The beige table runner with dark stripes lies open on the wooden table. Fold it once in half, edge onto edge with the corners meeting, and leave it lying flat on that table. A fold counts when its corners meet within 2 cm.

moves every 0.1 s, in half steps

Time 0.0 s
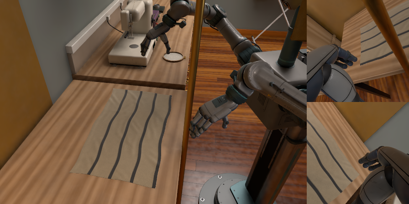C539 R502627500499600500402499480093t515490622i521603619m504605623r487605619l472601598e581609567 L545641393500600500598500519093t515510622i521397619m504395623r487394619l472398598e635618345

Rt500501500i500499500m500499500r500499500l500499500 Lt500499500i500501500m500501500r500501500l500501500
R496502501500502500500t500512500i500489503m500488500r500488500l500492504 L490504495499502503500t500488500i500511503m500512500r500512500l500508504
R490508502500504500500i500490503 L472510489499506509500i500510503r500512500
R485514501500506500500t500511500m500489500r500490499 L452518482500508513500t500489500m500511500r500511500
R481518501500508500500t500511500i500492502m500488500r500490499l501495502 L439526474500510517500t500488500i500508502m500512500r500510500l500505502
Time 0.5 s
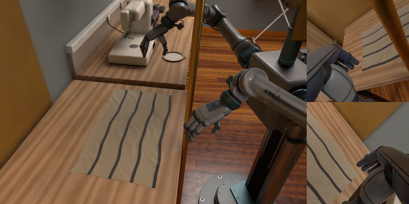C539 R500629500499600500401499484075t515503622i521593622m504592623r488592619l472594602e580609567 L537643390493600500599507514074t515497622i521407622m504408623r488408620l472406602e634619344

R479524501500510500500t500511500i500489501m500488500r500488500l501494502 L431530470500512522500t500489500i500511501m500512500r500511500l500506502
R480528503500512500500t500509500i500488501m500488500r500488500l500494502 L424534469498514524500t500491500i500512501m500512500r500510500
R480528503500512500500t500506500i500490500m500495500r500494500l500495502 L417536473499514526500t500494500i500510500m500505500r500504500l500504502
R480530503500512500500t500505500i500497500m500496500r500496500l500496502 L414536477499514526500t500496500i500503500m500504500r500505500l500503501
R482532503500512500500t500504500i500497500l500494502 L413536484499516526500t500496500i500503500l501505502e468516499
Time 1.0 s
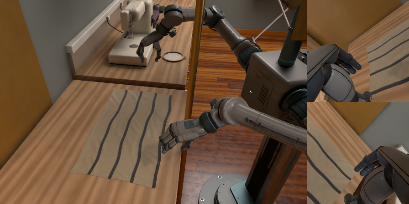C539 R494637501500600500400500495048t515516622i521579623m504579623r488579619l472585606e577609565 L514652383471596501596529501048t515484622i521421623m504421623r488420620l472414605e630623343

R484532502500512500500t500500499m500497500l500494502 L413536490499516526500t500500499m500503500l501507502
R485530501500512500500t501512497i500490499m500494499 L412534494499514526500t501488497i500510499m500506499
R485530501500512500500t500502500i500497500m500499500 L413532501499514526500t500499500i500503500m500501500
R486532503500510500500t501513498i500493499m500497499 L413530507499514526500t501488498i500507499m500503499
R486532503500510500500t499495501i500505500m500503500 L411530512497514527500t499505501i500495500m500497500
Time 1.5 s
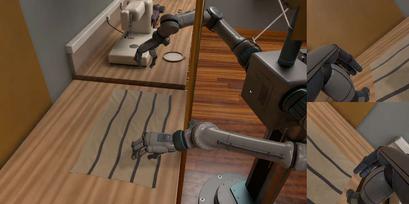C539 R490645502500600500400500506033t516525621i521571623m504574622r488578619l472580607e575610564 L489661383450587505586550487033t516475621i521429623m504426622r488422620l473420607e616625346

R485532501500512500500 L417526518498514524500
R485532501500512500500 L429522520500514522500
R488534502500512500500 L439518519499512520500
R490532502500512500500 L451514516499508515500
R490528502500510500500 L464512518500506504500
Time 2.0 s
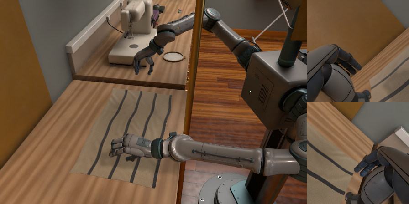C539 R487654502500600500402500518045t514518622i521577623m504577623r488578619l472580607e572611562 L471667389439578511575562478044t515482622i521423623m504423623r488422620l473420607e601632351

R492524501500508500500 L481508511497506493500
R494520502500508500500 L489504511496506484500
R494520502500508500500 L491502504497502482500
R494522502500508500500 L491496493496500482500
R494522502500506500500 L491494486493500481500
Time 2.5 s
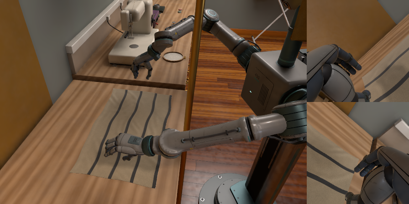C539 R485660502501600500403501525045t514518622i521577623m504577623r488578619l472580607e570612560 L468668390451587510582550473045t515482622i521423623m504423623r488422620l473420607e592610367

R494522500500508500500 L489492489492500479500
R492528501500510500500 L487494494493502475500
R492532501500510500500 L487502499493504471500
R494530500500510500500 L484506502492504469500
R496524500500508500500 L484506502492504469500
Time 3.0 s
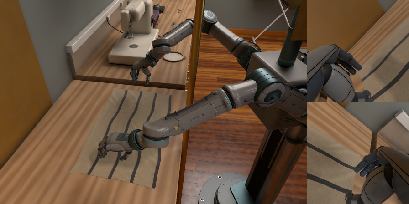C539 R483668502501600500406501534045t514518622i521577623m504577623r488578619l472580607e567613558 L465669389475597505591525467045t515482622i521423623m504423623r488422620l473420607e580603394

R496516500500506500500 L484506504492504469500
R498512501500504500500 L487504505492502473500
L493504503494500485500
hold
hold
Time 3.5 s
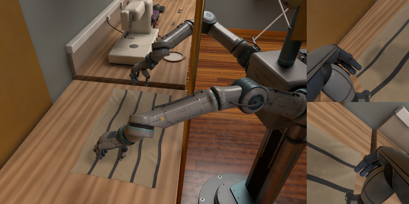C539 R483670503501600500407501536045t514518622i521577623m504577623r488578619l472580607e566614558 L464670390491600501593509464045t515482622i521423623m504423623r488422620l473420607e572614399

hold
R500526500 L499526503500500494500
R498552501500498500500 L498554505500498487500
R496562501e489530506 L496568506499496485500
R498558501500498500500e491528505 L495562504498498488500
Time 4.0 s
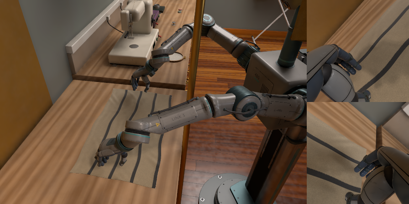C539 R482680503501600500406501535045t514518622i521577623m504577623r488578619l472580607e565617558 L464681391499600500594501466045t515482622i521423623m504423623r488422620l473420607e569621399

R502544499 L499546503
R502528499 L500528500
R502518499 L500518500500498500500
R500516500 L500516500
L500510500500500500500
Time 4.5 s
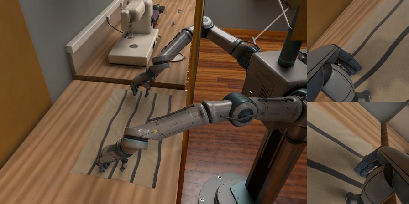C539 R482687503500600500406501534045t514517622i521577623m504577622r488578619l472580607e563620558 L464688391501600500594499466045t515482622i521423623m504423623r488422620l473420607e568628399

R501506502
Rt501500500m500501501
R500506500499500498500
Rm500502501
hold
L498508501
R501506502 L498512501m500499501
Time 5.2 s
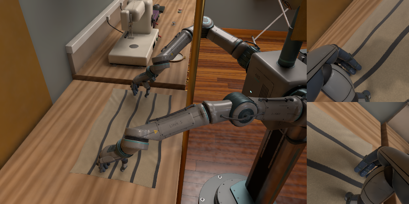C539 R482687503500600500406500534045t515517622i521577623m504577623r488578619l472580607e563620558 L464688391500600500594499466045t515483622i521423623m504423622r488422620l473420607e568628399

hold
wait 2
R498506501t500505500i500495500m500495500r500495500l500495501 L500510500t500495500i500505500m500505500r500506500l500505501
L500506500
Rm500495500r500495500l501495501 Lr500506500l500505501
Rt500504500i500496500m500495500r500495500l501494500 Lt500496500i500504500m500505500r500506500l500505500
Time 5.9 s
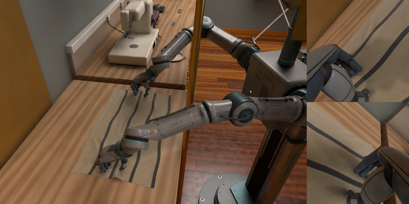C539 R482687503500600500406500534037t515521622i521573623m504574623r488573619l472575608e564620558 L464688391500600500594499466037t515479622i521427623m504427623r488428620l473425608e568628399

Rm500495500r500495500 Lt500496500m500505500r500506500l500505500
Rt500504500i500496500m500495500r500495500l500496500 Lt500496500i500504500r500506500l499505500
Rt500504500i500496500m500495500r500495500l500494500 Lt500496500i500504500m500505500r500506500l499506500
Rt500504500m500496500r500495500 Lt500496500r500506500l500506500
Rt499504500i500496500m500496500r500495500l500495500 Lt500495500i500504500m500504500r500506500l500506500
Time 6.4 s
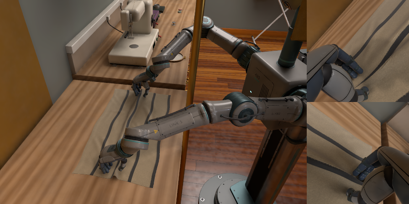C539 R482687503501600500406501534026t516526622i521567623m504567623r488565619l473566608e564620558 L464688391501600500594499466026t515475622i521433623m504434623r488437620l472434608e568628399

Rt499505500i500496500m500496500r500495500l500496500 Lt500495500i500504500m500504500r500506500l500504500
Rt500505500i500496500m500496500r500495500l500496500 Lt500495500i500504500m500504500r500506500l500504500
Rt500505500i500496499m500496500r500495500l500496500 Lt500495500i500504499m500504500r500506499l500504500
Rt500505500i500496499m500496500r500495500l500495500 Lt500495500i500504499m500504500r500506499l500504500
Rt500505500m500496501r500495500l500495500 Lt500494500m500504500r500506500l500504500
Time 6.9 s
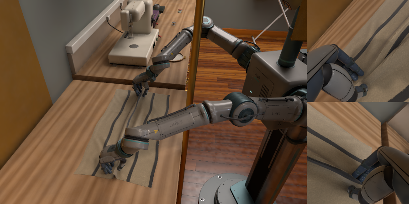C539 R483687502501600499406501534014t515531622i521561622m504561623r488557619l472559608e564620558 L464688391501600500594499466014t515469622i521439622m504439623r488447619l472441608e568628399

Rt500505500m500496500r500495500l500495499 Lt500494500i500501500m500504500l500505499
Rt499505500i500501500m500495500r500495500l500495499 Lt500494500m500505500r500504500l500505499
Rt499505500m500495500r500495500 Lt500494499m500505500
Rt499506500m500495500r500495500l500500501 Lt500494500m500505500l500501500
Rt500506500i500505501m500495500 Lt500494500i500496501m500505500l500499500
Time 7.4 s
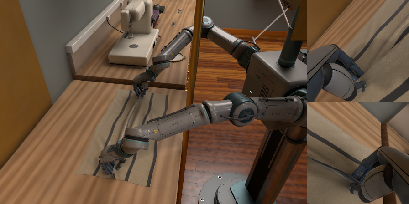C539 R483686502501600499406501534004t515538622i521561622m504553623r488550620l472553607e564620558 L464688391501600500594499466003t515461622i521440622m504446623r487453619l472447607e568628399

Rt500506500i500505501m500495500l500497499 Lt500495500m500505500l500502500
Rt500506500m500495500 Lt500493500m500505500l500504499
Rt500505498i499500500m500498499r500505500l500501500 Lt500493499l500502500
Rt501513494i500494499m500495497r500504500l500502501 Lt501496498i500501500m500503499r500497500
Rt502519491i500490498m500493496r500502500 Lt501488495i500506499m500505497r500498500
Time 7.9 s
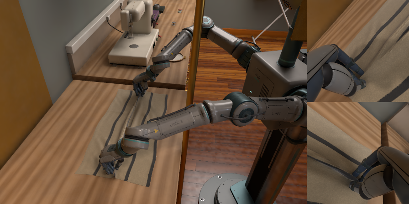C539 R483686502501600499406501534000t516542623i521563623m504551624r488551620l472553607e564620558 L464688391501600500594499466002t515460624i521437623m504449624r487452619l472449606e568627399

Rt502520491i500490498 Lt502482492i500509498m501507497
Rm501493497 Lt502478490i499510497m501508496
hold
hold
hold
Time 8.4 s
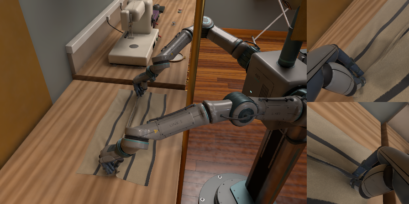C539 R483686503501600500406501534000t517545621i521561622m503550623r488551620l472553607e564620558 L464688391501600500594499466000t517455622i521441622m504450624r487451619l472448607e568628399

R500492500501500502500 L499496498501500504500i500508498
R500476500500500506500 L499480498504498509500
R498454501502498512500 L499454498504498518500
R496436501504498518500 L498434501505498524500e522432507
R490424502503498520500 L492422501506496528500
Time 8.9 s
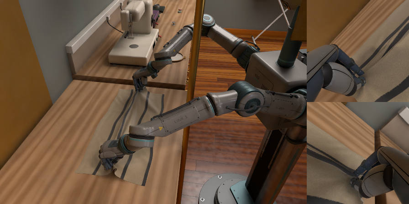C539 R482679503494600501406494533000t518547621i521561623m504550623r488551620l472553607e566617560 L463681391491600502594509467000t517454622i521441622m504450624r487451619l472448607e571615400

R484422504504498522500 L485422501507494529500
R474422504504500522500 L475422503508494531500
R465422504504500522500 L468424506508496531500
R456430508505498524500 L458432507508496531500
R446438510505498524500e495496491 L448438509508496531500
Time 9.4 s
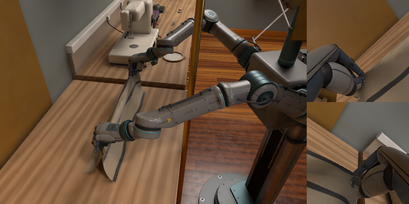C539 R473656504471596505409471531000t518547621i521562623m504550623r488551620l472553607e569612559 L454657392460591508588541474000t517454622i521441622m504450624r487451619l472448607e576607397

R441454509506498521500e488504490 L444456510507496529500
R446472510504498518500e487504488 L444472510505496526500
R450482508502500516500 L448482509504496522500
R460490507500500513500 L459490509503498518500
R478494504501498508500 L476496505
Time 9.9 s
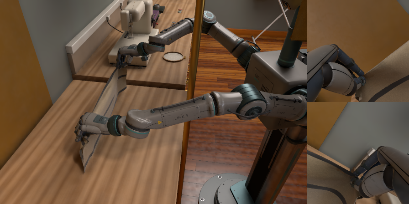C539 R458647507457590508415456529000t518547621i521562623m504550623r488551620l472553607e565613556 L440649395441580510577560479000t517454622i521441622m504450624r487451619l472448607e571619396

L492500501501500504500
hold
hold
R498500501
L500500500
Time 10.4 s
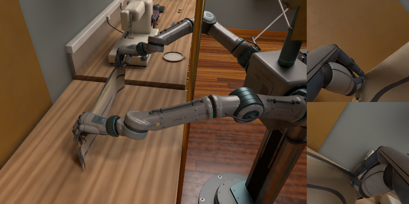C539 R458647507455589507415455529000t518547621i521562623m504550623r488551620l472553607e565613556 L439649395440579511576561480000t517454622i521441622m504450624r487451619l472448607e570621396

hold
hold
hold
hold
hold
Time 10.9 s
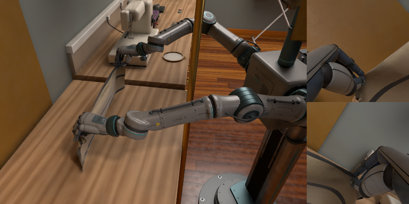C539 R458647507455589507415455528000t518547621i521562623m504550623r488551620l472553607e565613556 L439649395439579511576561480000t517454622i521441622m504450624r487451619l472448607e570621396

hold
hold
hold
hold
hold
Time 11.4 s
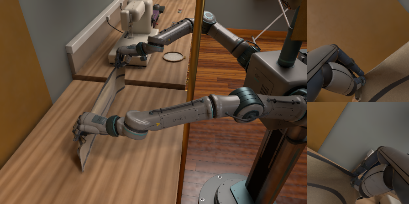C539 R458647507455589507415455528000t518547621i521562623m504550623r488551620l472553607e565613556 L439649395439579511576561480000t517454622i521441622m504450624r487451619l472448607e570621396

hold
hold
hold
R512514498 L511516496
R526530495501500502500 L523532493500498500500
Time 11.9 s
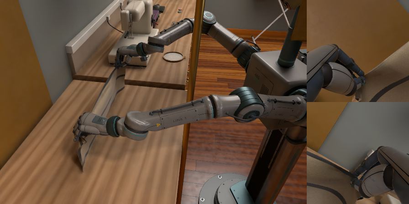C539 R458649507455589507415455528000t518547621i521562623m504550623r488551620l472553607e566613556 L440650395439579511576561480000t517454622i521441622m504450624r487451619l472448607e571619395

R538540492501500504500 L535540491502498499500
R544542492 L544544492
R538532494501500502500 L539534496502500499500e533488439
R528524496 L531524497e526498450
R523520498 L525522499
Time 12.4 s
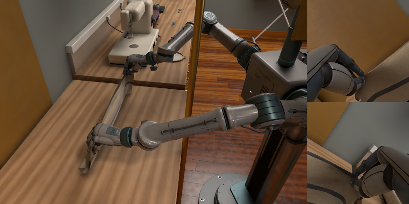C539 R468658505453588508417452528000t518547621i521562623m504550623r488551620l472553607e568615561 L449659393439579511577562482000t517454622i521441622m504450624r487451619l472448607e579615380

R522518496500500500500 L524530506501500497500e523542436
R524516495501500502500 L525526503e528572421
R529520493 L531520492e535584423
R536524493503498501500 L538518488
R538524494 L540520492501500502500
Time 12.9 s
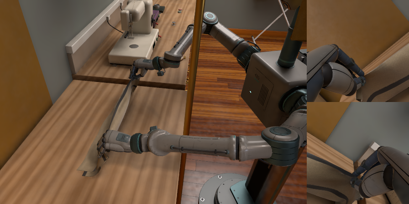C539 R476663504452587509417451527000t518547621i521562623m504550623r488551620l472553607e570616563 L457666392440579511577561482000t517454622i521441622m504450624r487451619l472448607e588631361

R547528493501500502500 L546526498
R557536492501500502500 L555536494503498501500
R562540488501498504500e507512514 L560540490
R562538488e504512509 L560538490502498499500
R562542489501500502500e500508504 L561540492
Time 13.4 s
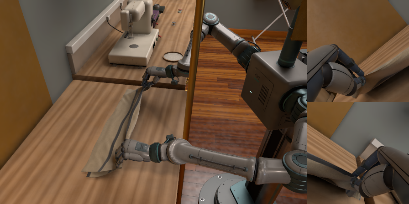C539 R489672501449586509418449526000t518547621i521562623m504550623r488551620l472553607e572619566 L470673389439579510577562485000t517454622i521441622m504450624r487451619l472448607e601644350

R560542490501500504500 L559542493
R554538490 L553540493502500499500
R542532493501500502500 L544534492
R532528494 L532528494
R522522496 L521520499
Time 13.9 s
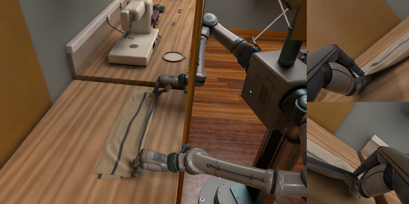C539 R503682499447584509419446525000t518547621i521562623m504550623r488551620l472553607e571619565 L485683387439579510578562486000t517454622i521441622m504450624r487451619l472448607e613650345

R512512498502500499500 L513514500502498499500
hold
R502500499500500500500
hold
hold
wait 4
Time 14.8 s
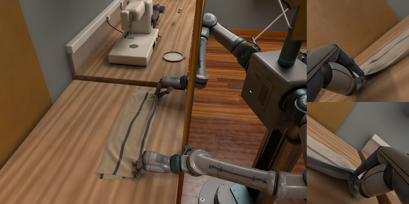C539 R506684498447584509419446525000t518547621i521562623m504550623r488551620l472553607e570618564 L487685387439579511578562487000t517454622i521441622m504450624r487451619l472448607e614651345

hold
Le496482500
Le493464498
Le493462498
Le494466500
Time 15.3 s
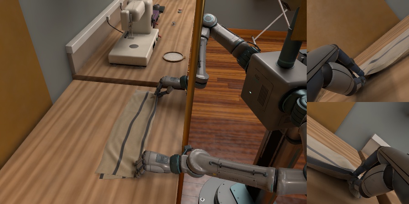C539 R506684499447584509419446525000t518547621i521562623m504550623r488551620l472553607e570619564 L487685387439579511578562487000t517454622i521441622m504450624r487451619l472448607e613646344

Le494470500
Re497492497 L501500497e493468503
Le493466505
Le491468505
Le489470506
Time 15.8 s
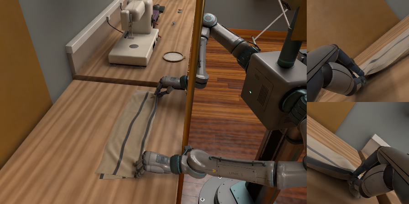C539 R506684499447584509419446525000t518547621i521562623m504550623r488551620l472553607e570619564 L487686387439579511578562487000t517454622i521441622m504450624r487451619l472448607e611637345

Re499502503 L499498498t500485492i499507498m501506497r500499500l500499500e489468506
R500502500 Lt499499497i500498500m500495500r499489502l498492501e493480505
L500500500t498518500i500487501m500480500r499479502l498479501
Lt497528501i500484501m500475500r499473501l500477500
Lt498526501i500486500m500483499r501484499
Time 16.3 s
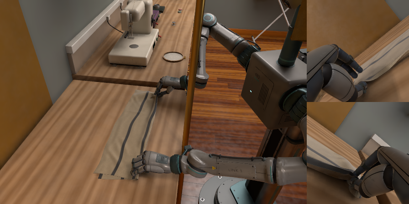C539 R506684499447584509419446525000t518547621i521562623m504550623r488551620l472553607e570618564 L487685387439579511578562487019t516466621i521430623m504433624r486431621l471430608e610633346

Lt499519501i500493500m500489499r501491498l501491499
Lt499518502l501495499
Lt499518502m500497500
Lt499519502
Lt499520502
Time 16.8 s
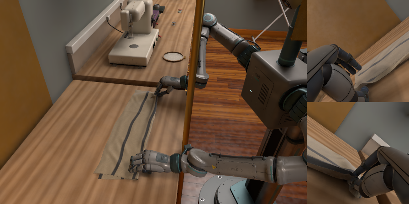C539 R506684499447584509419446525000t518547621i521562623m504550623r488551620l472553607e570618564 L487684387439578511577562487039t515476620i521423623m504422623r487422620l473420607e610632346

Lt499520502
Lt499520502
Lt499520502
hold
Lt499520501
Lt499519500
hold
Lt500517500
Lt500516499
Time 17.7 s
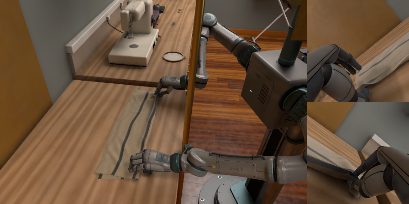C539 R506684499447584509419446525000t518547621i521562623m504550623r488551620l472553607e570618564 L487683387439579511577562487042t515479620i521423623m504422623r487422620l473420607e610632346

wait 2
Lt500518501
hold
Lt500515501
Lt499517501
Lt500515501
Lt499517501
Lt499515501
Lt499517501
Lt499515501
Lt499517501
Lt499515501
Lt499517501
Lt499515501
Lt499517501
Lt499515501
Lt499517501
Lt499515501
Lt499517501
Lt499515501
Lt499517501
Lt499515501
Lt499517501
Lt499515501
Lt499517501
Lt499515501
Lt499517501
Lt499515501
Lt499517501
Lt499515501
Lt499517501
L504516499t499515501
L506514498t499517501
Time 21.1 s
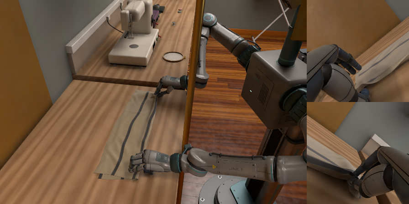C539 R506684499447584509419446525000t518547621i521562623m504550623r488551620l472553607e570618564 L487684387439579511578562487043t516480618i521423623m504422623r487422620l473420607e610632346

L508514499t499515501
L512510498499500496500t499517501
L520498497498500488500t499515501
L525482499496502478500t499517501
L517462500496502474500t499510500
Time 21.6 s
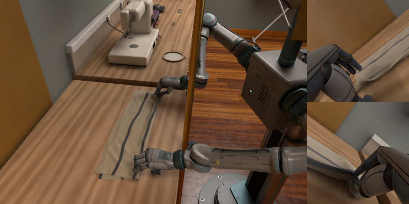C539 R506684498447584509419446525000t518547621i521562623m504550623r488551620l472553607e570619564 L491682387447584510583554485054t515492619i521423623m504422623r487422620l473420607e611623348

L497448497496500472500t500501500
L473454497494498472500t500491503
L454464502494498472500t500488503
L443480507494498472500t501489501
L440494510494498472500t501494500
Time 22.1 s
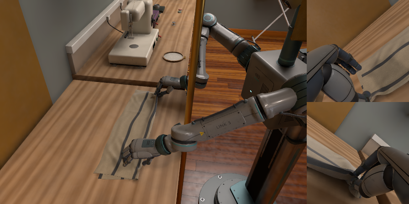C539 R506684499447584509419446525000t518547621i521562623m504550623r488551620l472553607e569618564 L483673387473596505595527484045t515483622i521423623m504422623r487422620l473420607e597595375

L440504512494500472500
L443510513493500475500
L449516513493500477500
L455518511496500478500
L462516508497500482500
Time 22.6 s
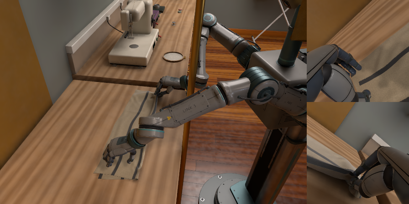C539 R506684499447584509419446525000t518547621i521562623m504550623r488551620l472553607e570618564 L469677390497600501598504483044t515482622i521423623m504422623r487422620l473420607e577604398

L472512506497500486500
L486506503
hold
hold
hold
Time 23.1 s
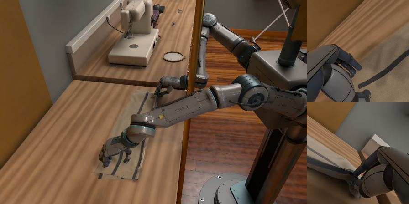C539 R506684499447584509419446525000t518547621i521562623m504550623r488551620l472553607e570618564 L467678391501600500598499483044t515482622i521423623m504422623r487422620l473420607e573612400

hold
hold
hold
L500520500
L500540500
L500542500
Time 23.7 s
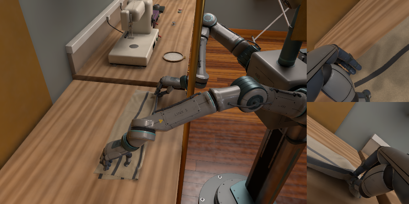C539 R506684499447584509419446525000t518547621i521562623m504550623r488551620l472553607e570618564 L467684391501600500598499483044t515482622i521423623m504422623r487422620l473420607e572613400

L497530499
L500520500
L502510499
L506506498500498500500
L509504495
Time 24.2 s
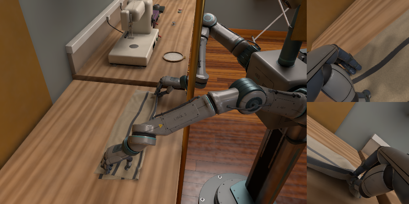C539 R506684499447584509419446525000t518547621i521562623m504550623r488551620l472553607e570618564 L468688391501600500599499484044t515482622i521423623m504422623r487422620l473420607e571615399

L514502491499498498500
L517502489499496498500
L517502489
L515502490500496500500m500501500
L514502491
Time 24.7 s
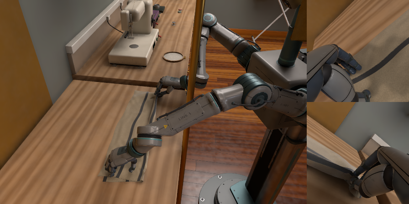C539 R506684499447584509419446525000t518547621i521562623m504550623r488551620l472553607e570618564 L471688388501600500599499486044t515482622i521423623m504422623r487422620l473420607e574610399

L512502491
hold
L501502497
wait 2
L500502500500498500500
hold
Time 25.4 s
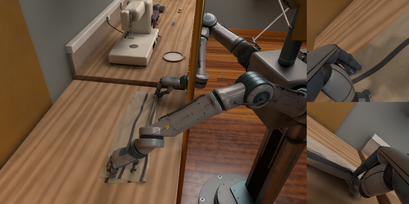C539 R506684499447584509419446525000t518547621i521562623m504550623r488551620l472553607e570618564 L473688387501600500599499487044t516482622i521423623m504422623r487422620l473420607e575608398

Lm499501500
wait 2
Lt499501500
hold
L499500498
L499486496499490498500
L495472493497476499500
L489464489496472500500m501499500
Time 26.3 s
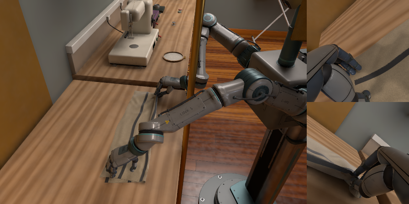C539 R506684498447584509419446525000t518547621i521562623m504550623r488551620l472553607e570618564 L472684386502600499600498499045t515483622i521423623m503423623r487422620l473420607e575607402

L487468482494472500500
L482482475494472500500
L481496471496470501500
L483512478496472501500
L489526487496474500500
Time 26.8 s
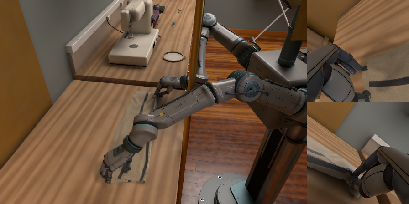C539 R506684498447584509419446525000t518547621i521562623m504550623r488551620l472553607e570618564 L468683380502600496597499525045t515483622i521423623m504422623r487422620l473420607e572612409

L493528494496482500500
L497524499
L499520498
L500518500
L500510500
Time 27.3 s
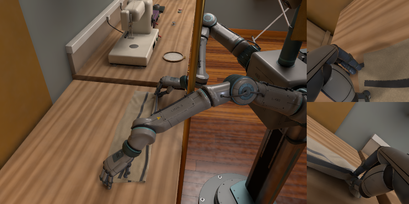C539 R506684498447584509419446525000t518547621i521562623m504550623r488551620l472553607e570618564 L467688379503600494595499531045t515483622i521423623m504422623r487422620l473420607e570617411

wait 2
Lt501500501
Lt501505501i500495500m500495500r500495500l500496499
L502506499500506500500t501514500i500486499m500489500r500489500l500492498
L505510496502512499500t502516499i500488499l500492498
L507510495501514497500t502515499i500494500l499494498
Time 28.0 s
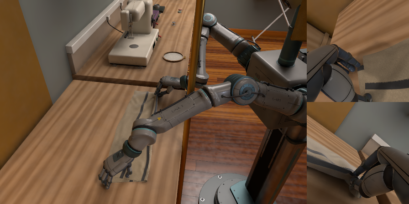C539 R506684499447584509419446525000t518547621i521562623m504550623r488551620l472553607e570618564 L468688379503600495596499527063t515491622i521411623m504413623r487412620l473413605e570616410

L507510495499516498500t501511499
L507508495500516500500
L509508496500516500500t500503500
L509508496502514499500t499500501
L509508496502512499500t499498501m500501500
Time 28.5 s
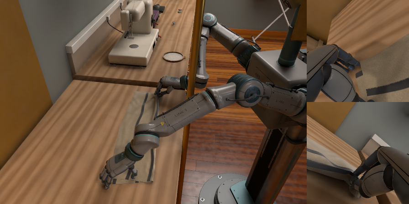C539 R506684499447584509419446525000t518547621i521562623m504550623r488551620l472553607e570618564 L469688378502600494599498513075t517500621i521411623m504410623r487411620l472410604e571613405

L505508496500508500500t499496501i500502500m500502500r500505500l500504501
L501510497500504500500t499489501i500506501m500503500
Lt499481500i500510501m500506500r500505500l500504501
Lt499481500i500510501m500506500r500504500l500503501
Lt499487500i500506500r500504500l500503501
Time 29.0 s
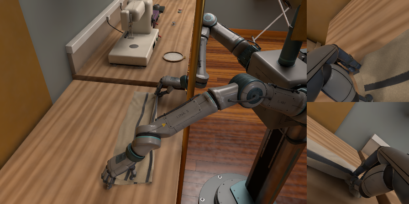C539 R506684499447584509420446525000t518547621i521562623m504550623r488551620l472553607e570618564 L470688378503600494600498510059t516491622i521418624m504415623r487416620l472415605e572613403

Lt500496500i500501500r500504500l500504501
Lt499500500i500499499m500501500r500504500l500504501
Lt500501500i500499499m500502500r500504500l500504501
L499510498t500502500r500503500l500503501
L499500498m500502500r500503500l500503501
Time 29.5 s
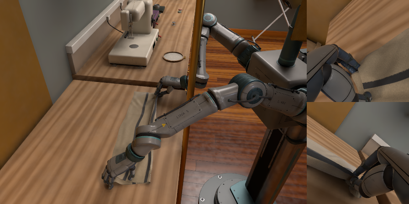C539 R506684499447584509419446525000t518547621i521562623m504550623r488551620l472553607e570618564 L470688378502600494600498509050t515486622i521421623m504419623r487423620l472421607e572612403

L499486498t500501500i500502500m500503500r500504500l500504501
L497474499497506497500i500502500
L499468503495512491500t499501500i500495500m500496500r500495500l500496499
L496470508493514488500t499507500i500491500m500489500r500484500l501488497
L491476510492512490500m500490500r500487500
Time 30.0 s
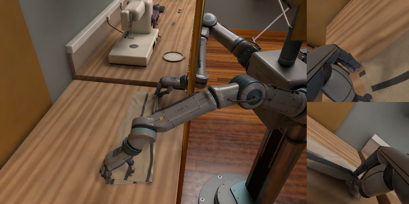C539 R506684499447584509419446525000t518547621i521562623m504550623r488551620l472553607e570618564 L470682378507599491600493502057t515489622i521417623m504416623r487419620l472419607e572613403

L492488507t500505500i500494500r500491500l500493498
L497498503499502498500l499496499
Li500498500
hold
L500500500
hold
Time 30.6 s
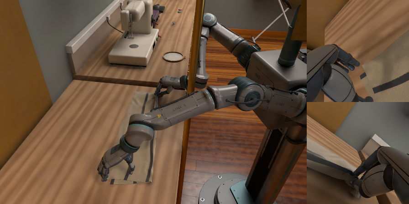C539 R506684499447584509419446525000t518547621i521562623m504550623r488551620l472553607e570618564 L469681379509599488600490500068t515494622i521411623m504411623r487410620l472411604e571615403

hold
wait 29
L494514500499502498500
L490528502
L492532501
L496524500
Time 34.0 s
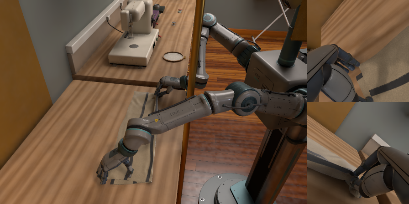C539 R506684498447584509419446525000t518547621i521562623m504550623r488551620l472553607e570618564 L468686379510599488599489499068t515494622i521411623m504411623r487410620l472411604e569619402

L500518500
L500512500
L504506499
L507506495
L508506493499498498500
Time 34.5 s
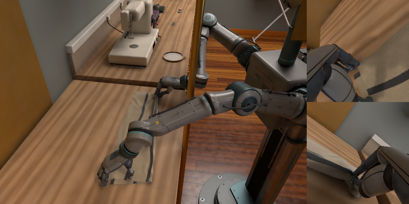C539 R506684499447584509419446525000t518547621i521562623m504550623r488551620l472553607e570618564 L468687379510599488600490499068t515494622i521410623m504411623r487410620l472411604e569619402

L511506489499496498500
L514506491
L514506491499498498500
L509506490499498498500i500502500
L508504493499498498500
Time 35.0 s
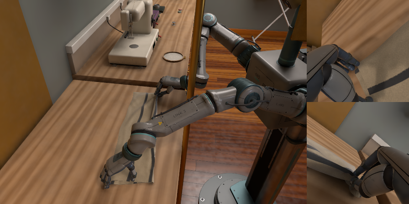C539 R506684499447584509419446525000t518547621i521562623m504550623r488551620l472553607e570618564 L471687377509599488600491501068t515494622i521410623m504411623r487410620l472411604e571616402

hold
L503506497
Li499502501
hold
hold
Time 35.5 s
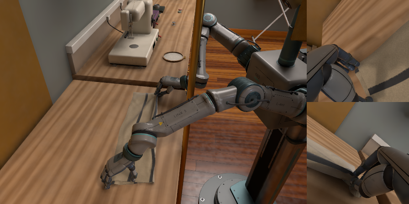C539 R506684499447584509419446525000t518547621i521562623m504550623r488551620l472553607e570618564 L471687376510599488600491501068t515494622i521411623m504411623r487410620l472411604e571615402

Li500502500
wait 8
Li500503500
Li499504500
Li499505500
Li500507501
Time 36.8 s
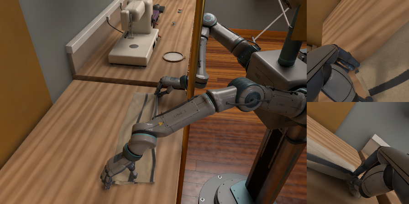C539 R506684499447584509419446525000t518547621i521562623m504550623r488551620l472553607e570618564 L471688376510599488600491502067t515494622i520413622m504411623r487410620l472411604e571615402

Li500508501
Li500508501
Li500507500
Li500504500
Li500502500
hold
Li501501500
Li501500500
hold
Li501499500
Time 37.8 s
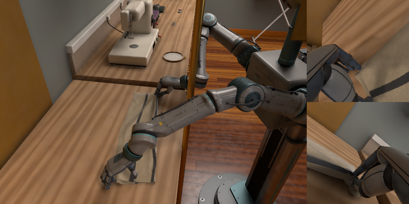C539 R506684499447584509419446525000t518547621i521562623m504550623r488551620l472553607e570618564 L471687376510599488600491502063t515494622i521421623m504411623r487410620l472411604e571615402

Rt499508496i499496499m501499499r499505501l499504501
Rt497487501i500509501m500517502r499514502l498516501 Li500499500
R500500500t497468502i500520501m500529501r499529501l499528500 Li500498500
Rt497462502i500521500m500529500r500529499l501526498
Rm500515498r501519498
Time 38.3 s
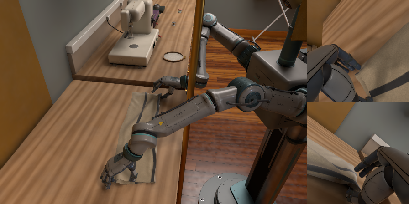C539 R506683499447584509419446525040t516523623i521579624m504576625r486578621l471579607e570618564 L471687376510599488600490502063t515494622i521420623m504411623r487410620l472411604e571615402

Rt499485499i500506499m500510498l502508498 Li501497500
Rt500489499m500505499
Rt499489500
Rt499489500 Li500497500
Rt499488500 Li500496500
R504506499t499488500 L500506500
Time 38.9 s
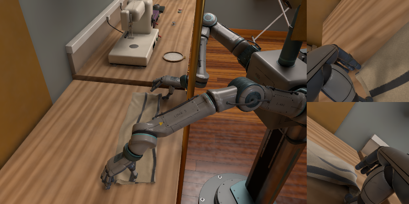C539 R506683499446584509420446525056t516514621i521585623m504585623r487585620l473586605e570618564 L471687376510599488600490502064t515494622i521419623m504411623r487410620l472411604e571615402

R506506498t499488500 Li501494499
R512496498499502498500 Li501494499
R521482499499504496500 Li501494499
R520462503496508495500t499492500 Li500498500
R515442507493510494500t500502501
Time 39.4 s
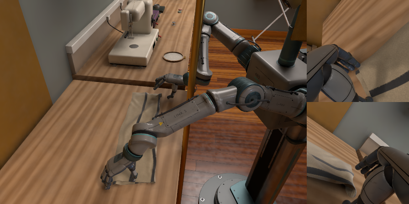C539 R510678499449585509419448529068t515502621i521585623m504585623r487585620l473586605e572616566 L471687376510599488600490502066t515494622i521414623m504411623r487410620l472411604e571615402

R509428514493512492500t500506501
R501420521492512490500t500507501
R495418527492512490500e538504528
R495422532492512490500e535506525
R493430533493512492500e528502517 Li500501500
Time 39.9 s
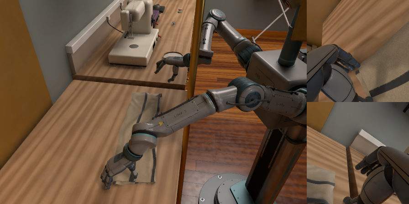C539 R511657505457590507419458542061t515509622i521585623m504585623r487585620l473586605e582616573 L471687376510599488600490502066t515494622i521414623m504411623r487410620l472411604e571615402

R491442527495510493500e519498510
R491456522496508495500
R494468517497506497500 Li500502500
R497482510499504496500
R499494503 Li500502500
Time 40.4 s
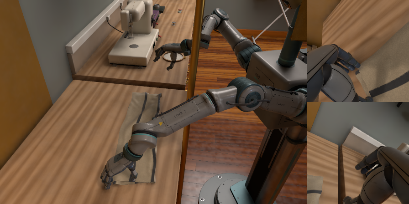C539 R510646511462592506420464549061t515510622i521585623m504585623r487585620l473586605e586615575 L471687376510599488600490502066t515494622i521415623m504411623r487410620l472411604e571615402

Li500503500
Li500507501
hold
hold
R497500499 Li500500499
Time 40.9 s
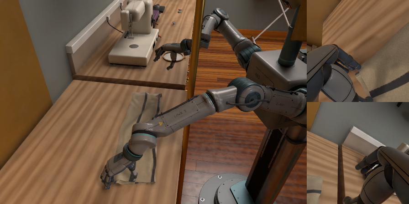C539 R510646511462592507420464548061t515510622i521585623m504585623r487585620l473586605e586615575 L471687376510599488600491502063t515494622i521420624m504411623r487410620l472411604e571615402

Li500498499
Li501496499
Li501494499
R497502499 Li501493499
L500506500i500493499
Li500496499
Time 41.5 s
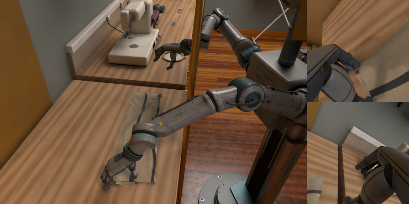C539 R510646510462592507420464548061t515510622i521585623m504585623r487585620l473586605e586615575 L471687376510599488600490502066t515494622i521415623m504411623r487410620l472411604e571615402

Li500496499
Li500498500
L500502500i500499500
L500492500i500501500
L500478500501498502500i500503500
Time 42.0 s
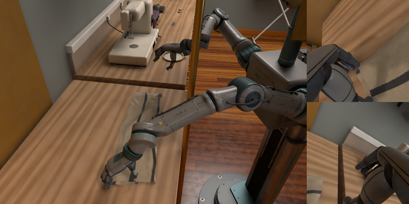C539 R510646510462592507420464548061t515510622i521585623m504585623r487585620l473586605e586615575 L471687376510599488599490502067t515494622i521413623m504411623r487410620l472411604e571615402

L503458497506498511500i500502501
L511440494509498518500i500500501
L518430485511498524500i500496500
L524428478512498527500
L529430470512498527500
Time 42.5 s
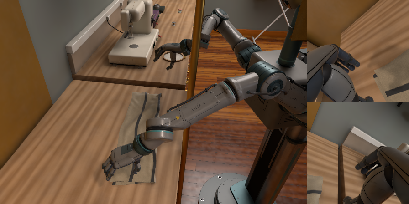C539 R510646510462592507420464548061t515510622i521585623m504585623r487585620l473586605e586615575 L475669373490599497599510504068t515494622i521412623m504411623r487410620l472411604e581599398

L532436467512496526500
L534446466511498524500
L530460472510500520500
R500500500 L524470474508498516500
L518480480506498511500
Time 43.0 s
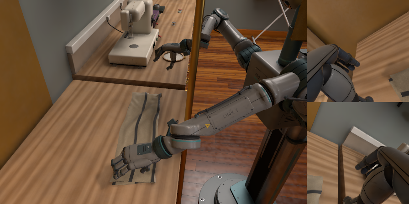C539 R510646510462592507420464548061t515510622i521585623m504585623r487585620l473586605e586615575 L481657365471596504596528508068t515494622i521411623m504411623r487410620l472411604e597590383

hold
L501500497501500502500
hold
hold
R482510487500496494500
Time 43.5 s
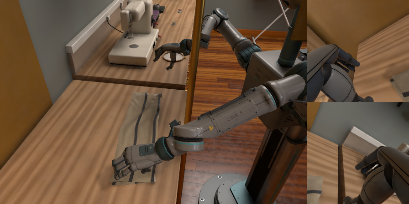C539 R510646510463593506420464548061t515510622i521585623m504585623r487585620l473586605e586615575 L482656364469595505595531508068t515494622i521411623m504411623r487410620l472411604e599589380

R466524477497492486500
R454536468497490480500
R448544464498490477500
R447552462497488475500 L500500500
R447560462495486474500
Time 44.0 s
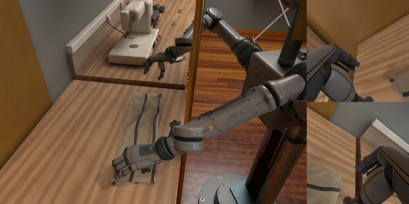C539 R497658500483598502410483540061t515510622i521585623m504585623r487585620l473586605e575612566 L482656364469595505595530508068t515494622i521411623m504411623r487410620l472411604e599589381

R451566465495484474500
R455572470496484474500
R463572475495486474500e459526471
R472566483496488478500e466530478
R483560489497490482500
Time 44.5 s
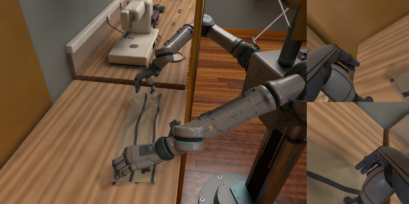C539 R488676494505600498405505529061t515510622i521585623m504585623r487585620l473586605e564617557 L482656364469595505595530508068t515494622i521411623m504411623r487410620l472411604e599589381

R492552495496492484500
R496540500
R498528501
R500516500500500500500
R500510500
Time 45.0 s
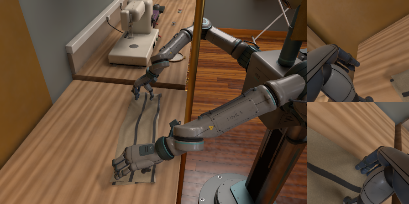C539 R487685493512599497404513526061t515510622i521585623m504585623r487585620l473586605e561620555 L482656364469595505595530508068t515494622i521411623m504411623r487410620l472411604e599589380

R496506501500498500500
R493506503500496500500
R489504504500494500500m501502501
R487504505499494498500i500500499
R484504504499494498500
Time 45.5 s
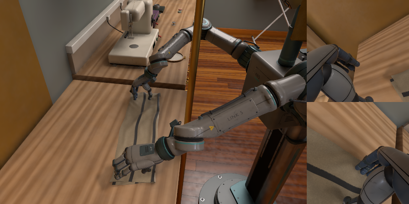C539 R484685494512599497403512521059t515510622i521584623m504583623r487585620l473586605e561621555 L482656364469595505595531508068t515494622i521411623m504411623r487410620l472411604e599589380

R486506503500494500500i500501499m500504501
R489506504500494500500
R489504504499494498500i500501500m500505500
Rm500506500
hold
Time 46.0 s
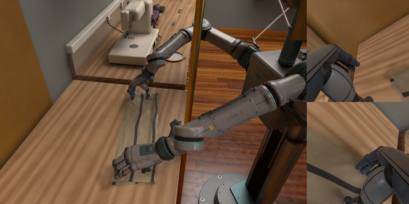C539 R482685494512599498402512517060t515510622i521585622m504584623r487585620l473586605e560622555 L482656364469595505595530508068t515494622i521411623m504411623r487410620l472411604e599589380

hold
R501494502
R501482502500500500500m499504501
R501458504500504504500m500501500
R508438510502508510500m500498500
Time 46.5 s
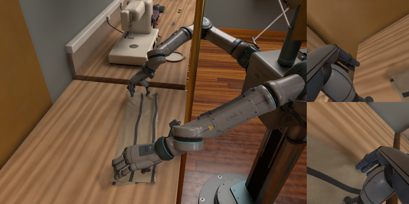C539 R482679495510600498402510519062t515510622i521585622m504588623r487585620l473586605e561620555 L482656364469595505595530508068t515494622i521411623m504411623r487410620l472411604e599589380

R521428522502510512500m500497500
R532428535503510514500m500497500
R542430548504510516500
R547442557503510514500
R552450564503512514500e558518557
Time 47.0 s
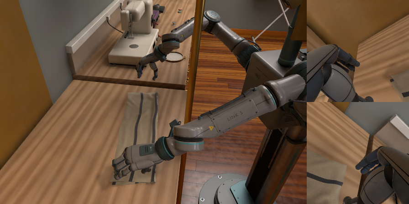C539 R492661507495600500404495529061t515510622i521585622m504585623r487585620l473586605e574616566 L482656364469595505595530508068t515494622i521411623m504411623r487410620l472411604e599589380

R555460567503512514500
R552470564503510514500
R543478552502508510500
R533486541503506507500
R525492531502506506500
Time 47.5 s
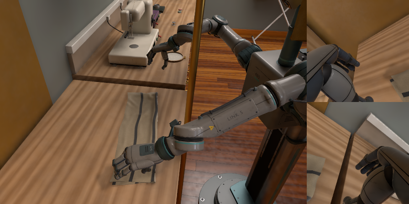C539 R504654522484599502408484536061t515510622i521585622m504585623r487585620l473586605e588626579 L482656364469595505595530508068t515494622i521411623m504411623r487410620l472411604e599589380

R513496518
hold
R500500500502500499500
hold
R497500497
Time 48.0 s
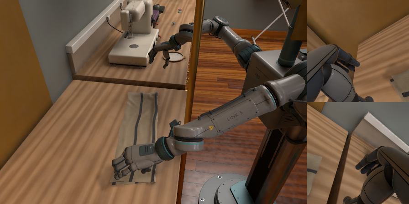C539 R505654523483599503409483537061t515510622i521585622m504585623r487585620l473586605e590628581 L482656364469595505595530508068t515494622i521411623m504411623r487410620l472411604e599589380

R484504491500498496500
R467510485502494493500
R454518479503494490500
R447524473504492488500
R444530470503490486500
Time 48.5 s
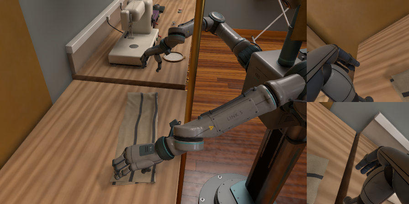C539 R494658518492600505406491531061t515510622i521585622m504585623r487585620l473586605e582620574 L482656364469595505595530508068t515494622i521411623m504411623r487410620l472411604e599589381

R445534472501492487500
R445540472501492487500
R447544473501490487500
R453550477503490486500
R458554479503490486500
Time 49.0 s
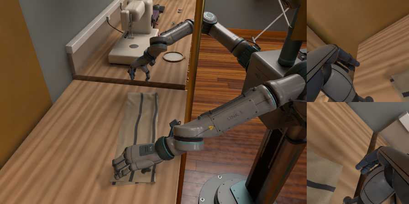C539 R480670511506600507403504523061t515510622i521585622m504585623r487585620l473586605e568616562 L482656364469595505595530508068t515494622i521411623m504411623r487410620l472411604e599589381

R468554484502492489500
R477550489501494491500
R485544495502494493500e480522486
R492540496502494493500
R497532499
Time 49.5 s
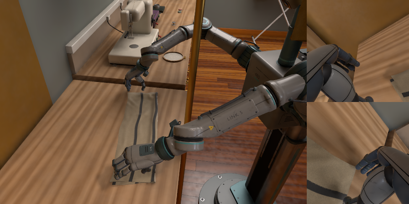C539 R476683508515598510402513517061t515510622i521585622m504585623r487585620l473586605e561620555 L482656364469595505595530508068t515494622i521411623m504411623r487410620l472411604e599589381

R500524500
R500518500
R500510500
R504506500
R508504499
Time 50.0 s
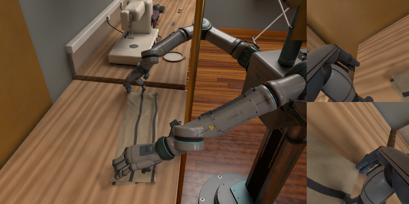C539 R476686508514599510402512517061t515510622i521586622m504585623r487585620l473586605e560621555 L482656364469595505595531508068t515494622i521411623m504411623r487410620l472411604e599589380

R511504500i500499501
R511504500
R513504500
R513506500i501497500
Rt500502500i501500500r500497500l500497501
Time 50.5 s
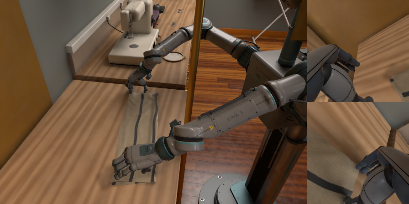C539 R479685508513599510402511517061t515510622i521587623m504585623r487585620l473586605e562621557 L482656364469595505595530508068t515494622i521411623m504411623r487410620l472411604e599589380

Rt501507499i500499500m500498500r500496500l500496501
Rt501510499i500497501m500497500
Rt500507499
Rt500502500i500498500r500499500
Rt500498500i500499500l500499500
R503506501t500497501r500498500
R503504501t500497500
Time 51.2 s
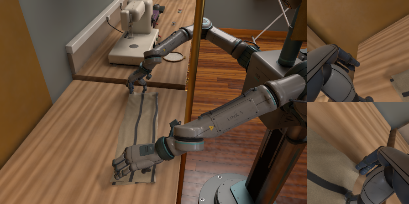C539 R479685508513599510402511517053t515517622i521586623m504582623r487581620l473582606e562621557 L482656364469595505595530508068t515494622i521411623m504411623r487410620l472411604e599589380

R503492501l500499500
R501480497t500498500
R496468472497498499500t500495500m500503500r500506500l500505499
R493460441
R490466416496498500500
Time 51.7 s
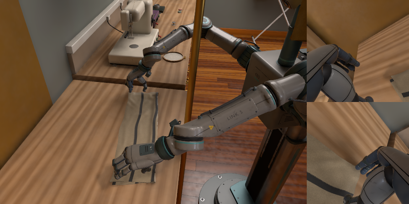C539 R478679502514599509402513516058t515512622i521585623m504584623r487584620l473585605e560618553 L482655364469595505595530508068t515494622i521411623m504411623r487410620l472411604e599589381

R489472402496498500500
R490482399496498500500l500501500
R491488401494498500500
R491494401494498500500
R490496399494498502500
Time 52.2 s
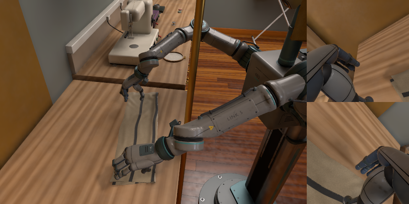C539 R475674474515599504402514514060t515511622i521585623m504585623r487585620l472587605e552616534 L482656364469595505595530508068t515494622i521411623m504411623r487410620l472411604e599589381

R491504397494498500500
R491508403494498500500
R490514412
R492520422496498501500
R494524438496498501500
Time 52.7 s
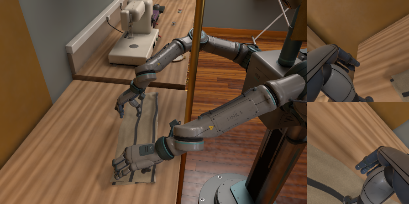C539 R473677450515599501402515512060t515511622i521585623m504585623r487585620l472587605e548620512 L482656364469595505595530508068t515494622i521411623m504411623r487410620l472411604e599589381

R495522457496498501500
R496514478
R499506492498500501500
hold
hold
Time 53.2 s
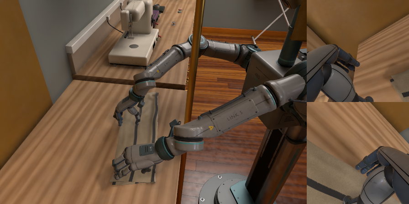C539 R472681442514599498402514510060t515511622i521585623m504585623r487585620l472587605e548623507 L482656364469595505595530508068t515494622i521411623m504411623r487410620l472411604e599589380

hold
hold
R499498503
hold
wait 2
R500512500
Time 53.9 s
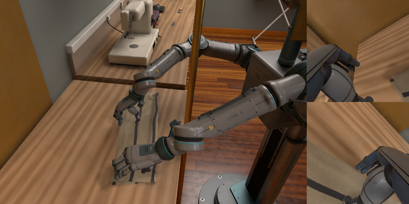C539 R472680442514599498402514510060t515511622i521585623m504585623r487585620l472587605e548623507 L482656364469595505595530508068t515494622i521411623m504411623r487410620l472411604e599589380

R500522500
R500522500
R500518500
R500514500
R502512499
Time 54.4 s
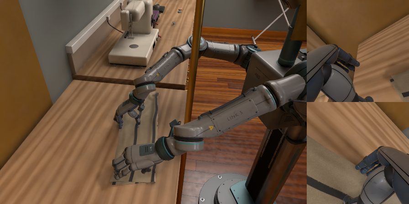C539 R472685442514599498402514510060t515511622i521585623m504585623r487585620l472587605e547625507 L482656364469595505595530508068t515494622i521411623m504411623r487410620l472411604e599589380

R504508500
R508508499
R509508496e498506507
R509508496
R510508498
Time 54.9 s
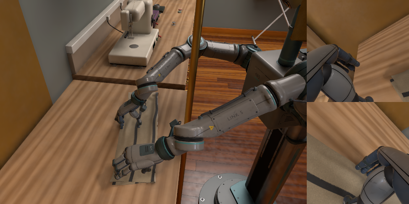C539 R474685442513599498401513510060t515511622i521585623m504586623r487585620l472587605e547625509 L482655364469595505595531508068t515494622i521411623m504411623r487410620l472411604e599589380

R510508498
R507508497m500498500
R504508499
hold
Ri500500499m500499501
R502506499i500500499
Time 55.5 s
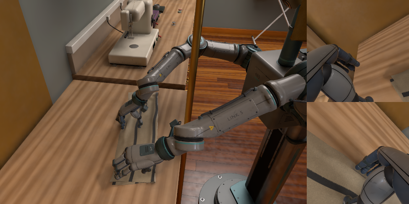C539 R475685442513599499401513510060t515511622i521585623m504585623r487585620l472587605e547625509 L482656364469595505595530508068t515494622i521411623m504411623r487410620l472411604e599589380

R502496499m500499501
R504482499499500498500
R504460500500502504500
R508442504501502508500
R516428509502504512500m500501499
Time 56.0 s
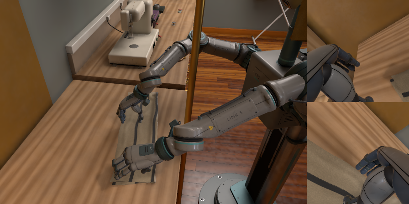C539 R476675442509600499401509512059t515511622i521585622m504584623r487585620l472587605e548620511 L482656364469595505595530508068t515494622i521411623m504411623r487410620l472411604e599589380

R528424513503504514500
R540424521503506514500i500500501
R546432525501506515500
R547444527500504513500
R546456525502502510500
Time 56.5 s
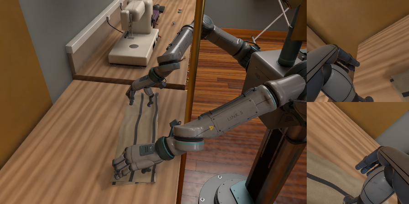C539 R487657449495600500401495516060t515511622i521585623m504585622r487585620l472587605e554606521 L482656364469595505595530508068t515494622i521411623m504411623r487410620l472411604e599589380

R537470520503502507500
R527482515502502506500
R514490508
R505496502
hold
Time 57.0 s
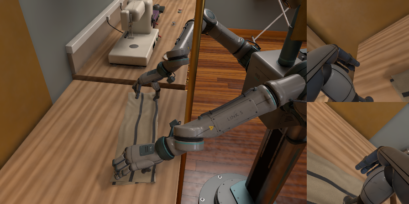C539 R492653452492600501402491517060t515511622i521585623m504585622r487585620l472587605e558601527 L482656364469595505595530508068t515494622i521411623m504411623r487410620l472411604e599589380

hold
hold
hold
hold
hold
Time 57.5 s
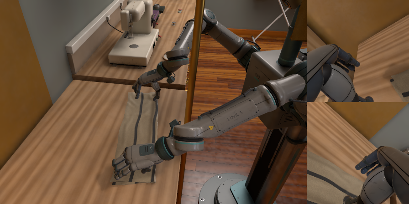C539 R492653451492600501402492517060t515511622i521585623m504585622r487585620l472587605e558601526 L482656364469595505595530508068t515494622i521411623m504411623r487410620l472411604e599589380

hold
hold
hold
hold
hold
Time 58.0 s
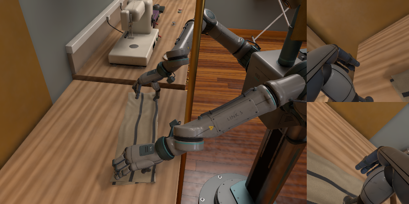C539 R492653451492600501402492517060t515511622i521585623m504585622r487585620l472587605e558601526 L482656364469595505595530508068t515494622i521411623m504411623r487410620l472411604e599589380

done
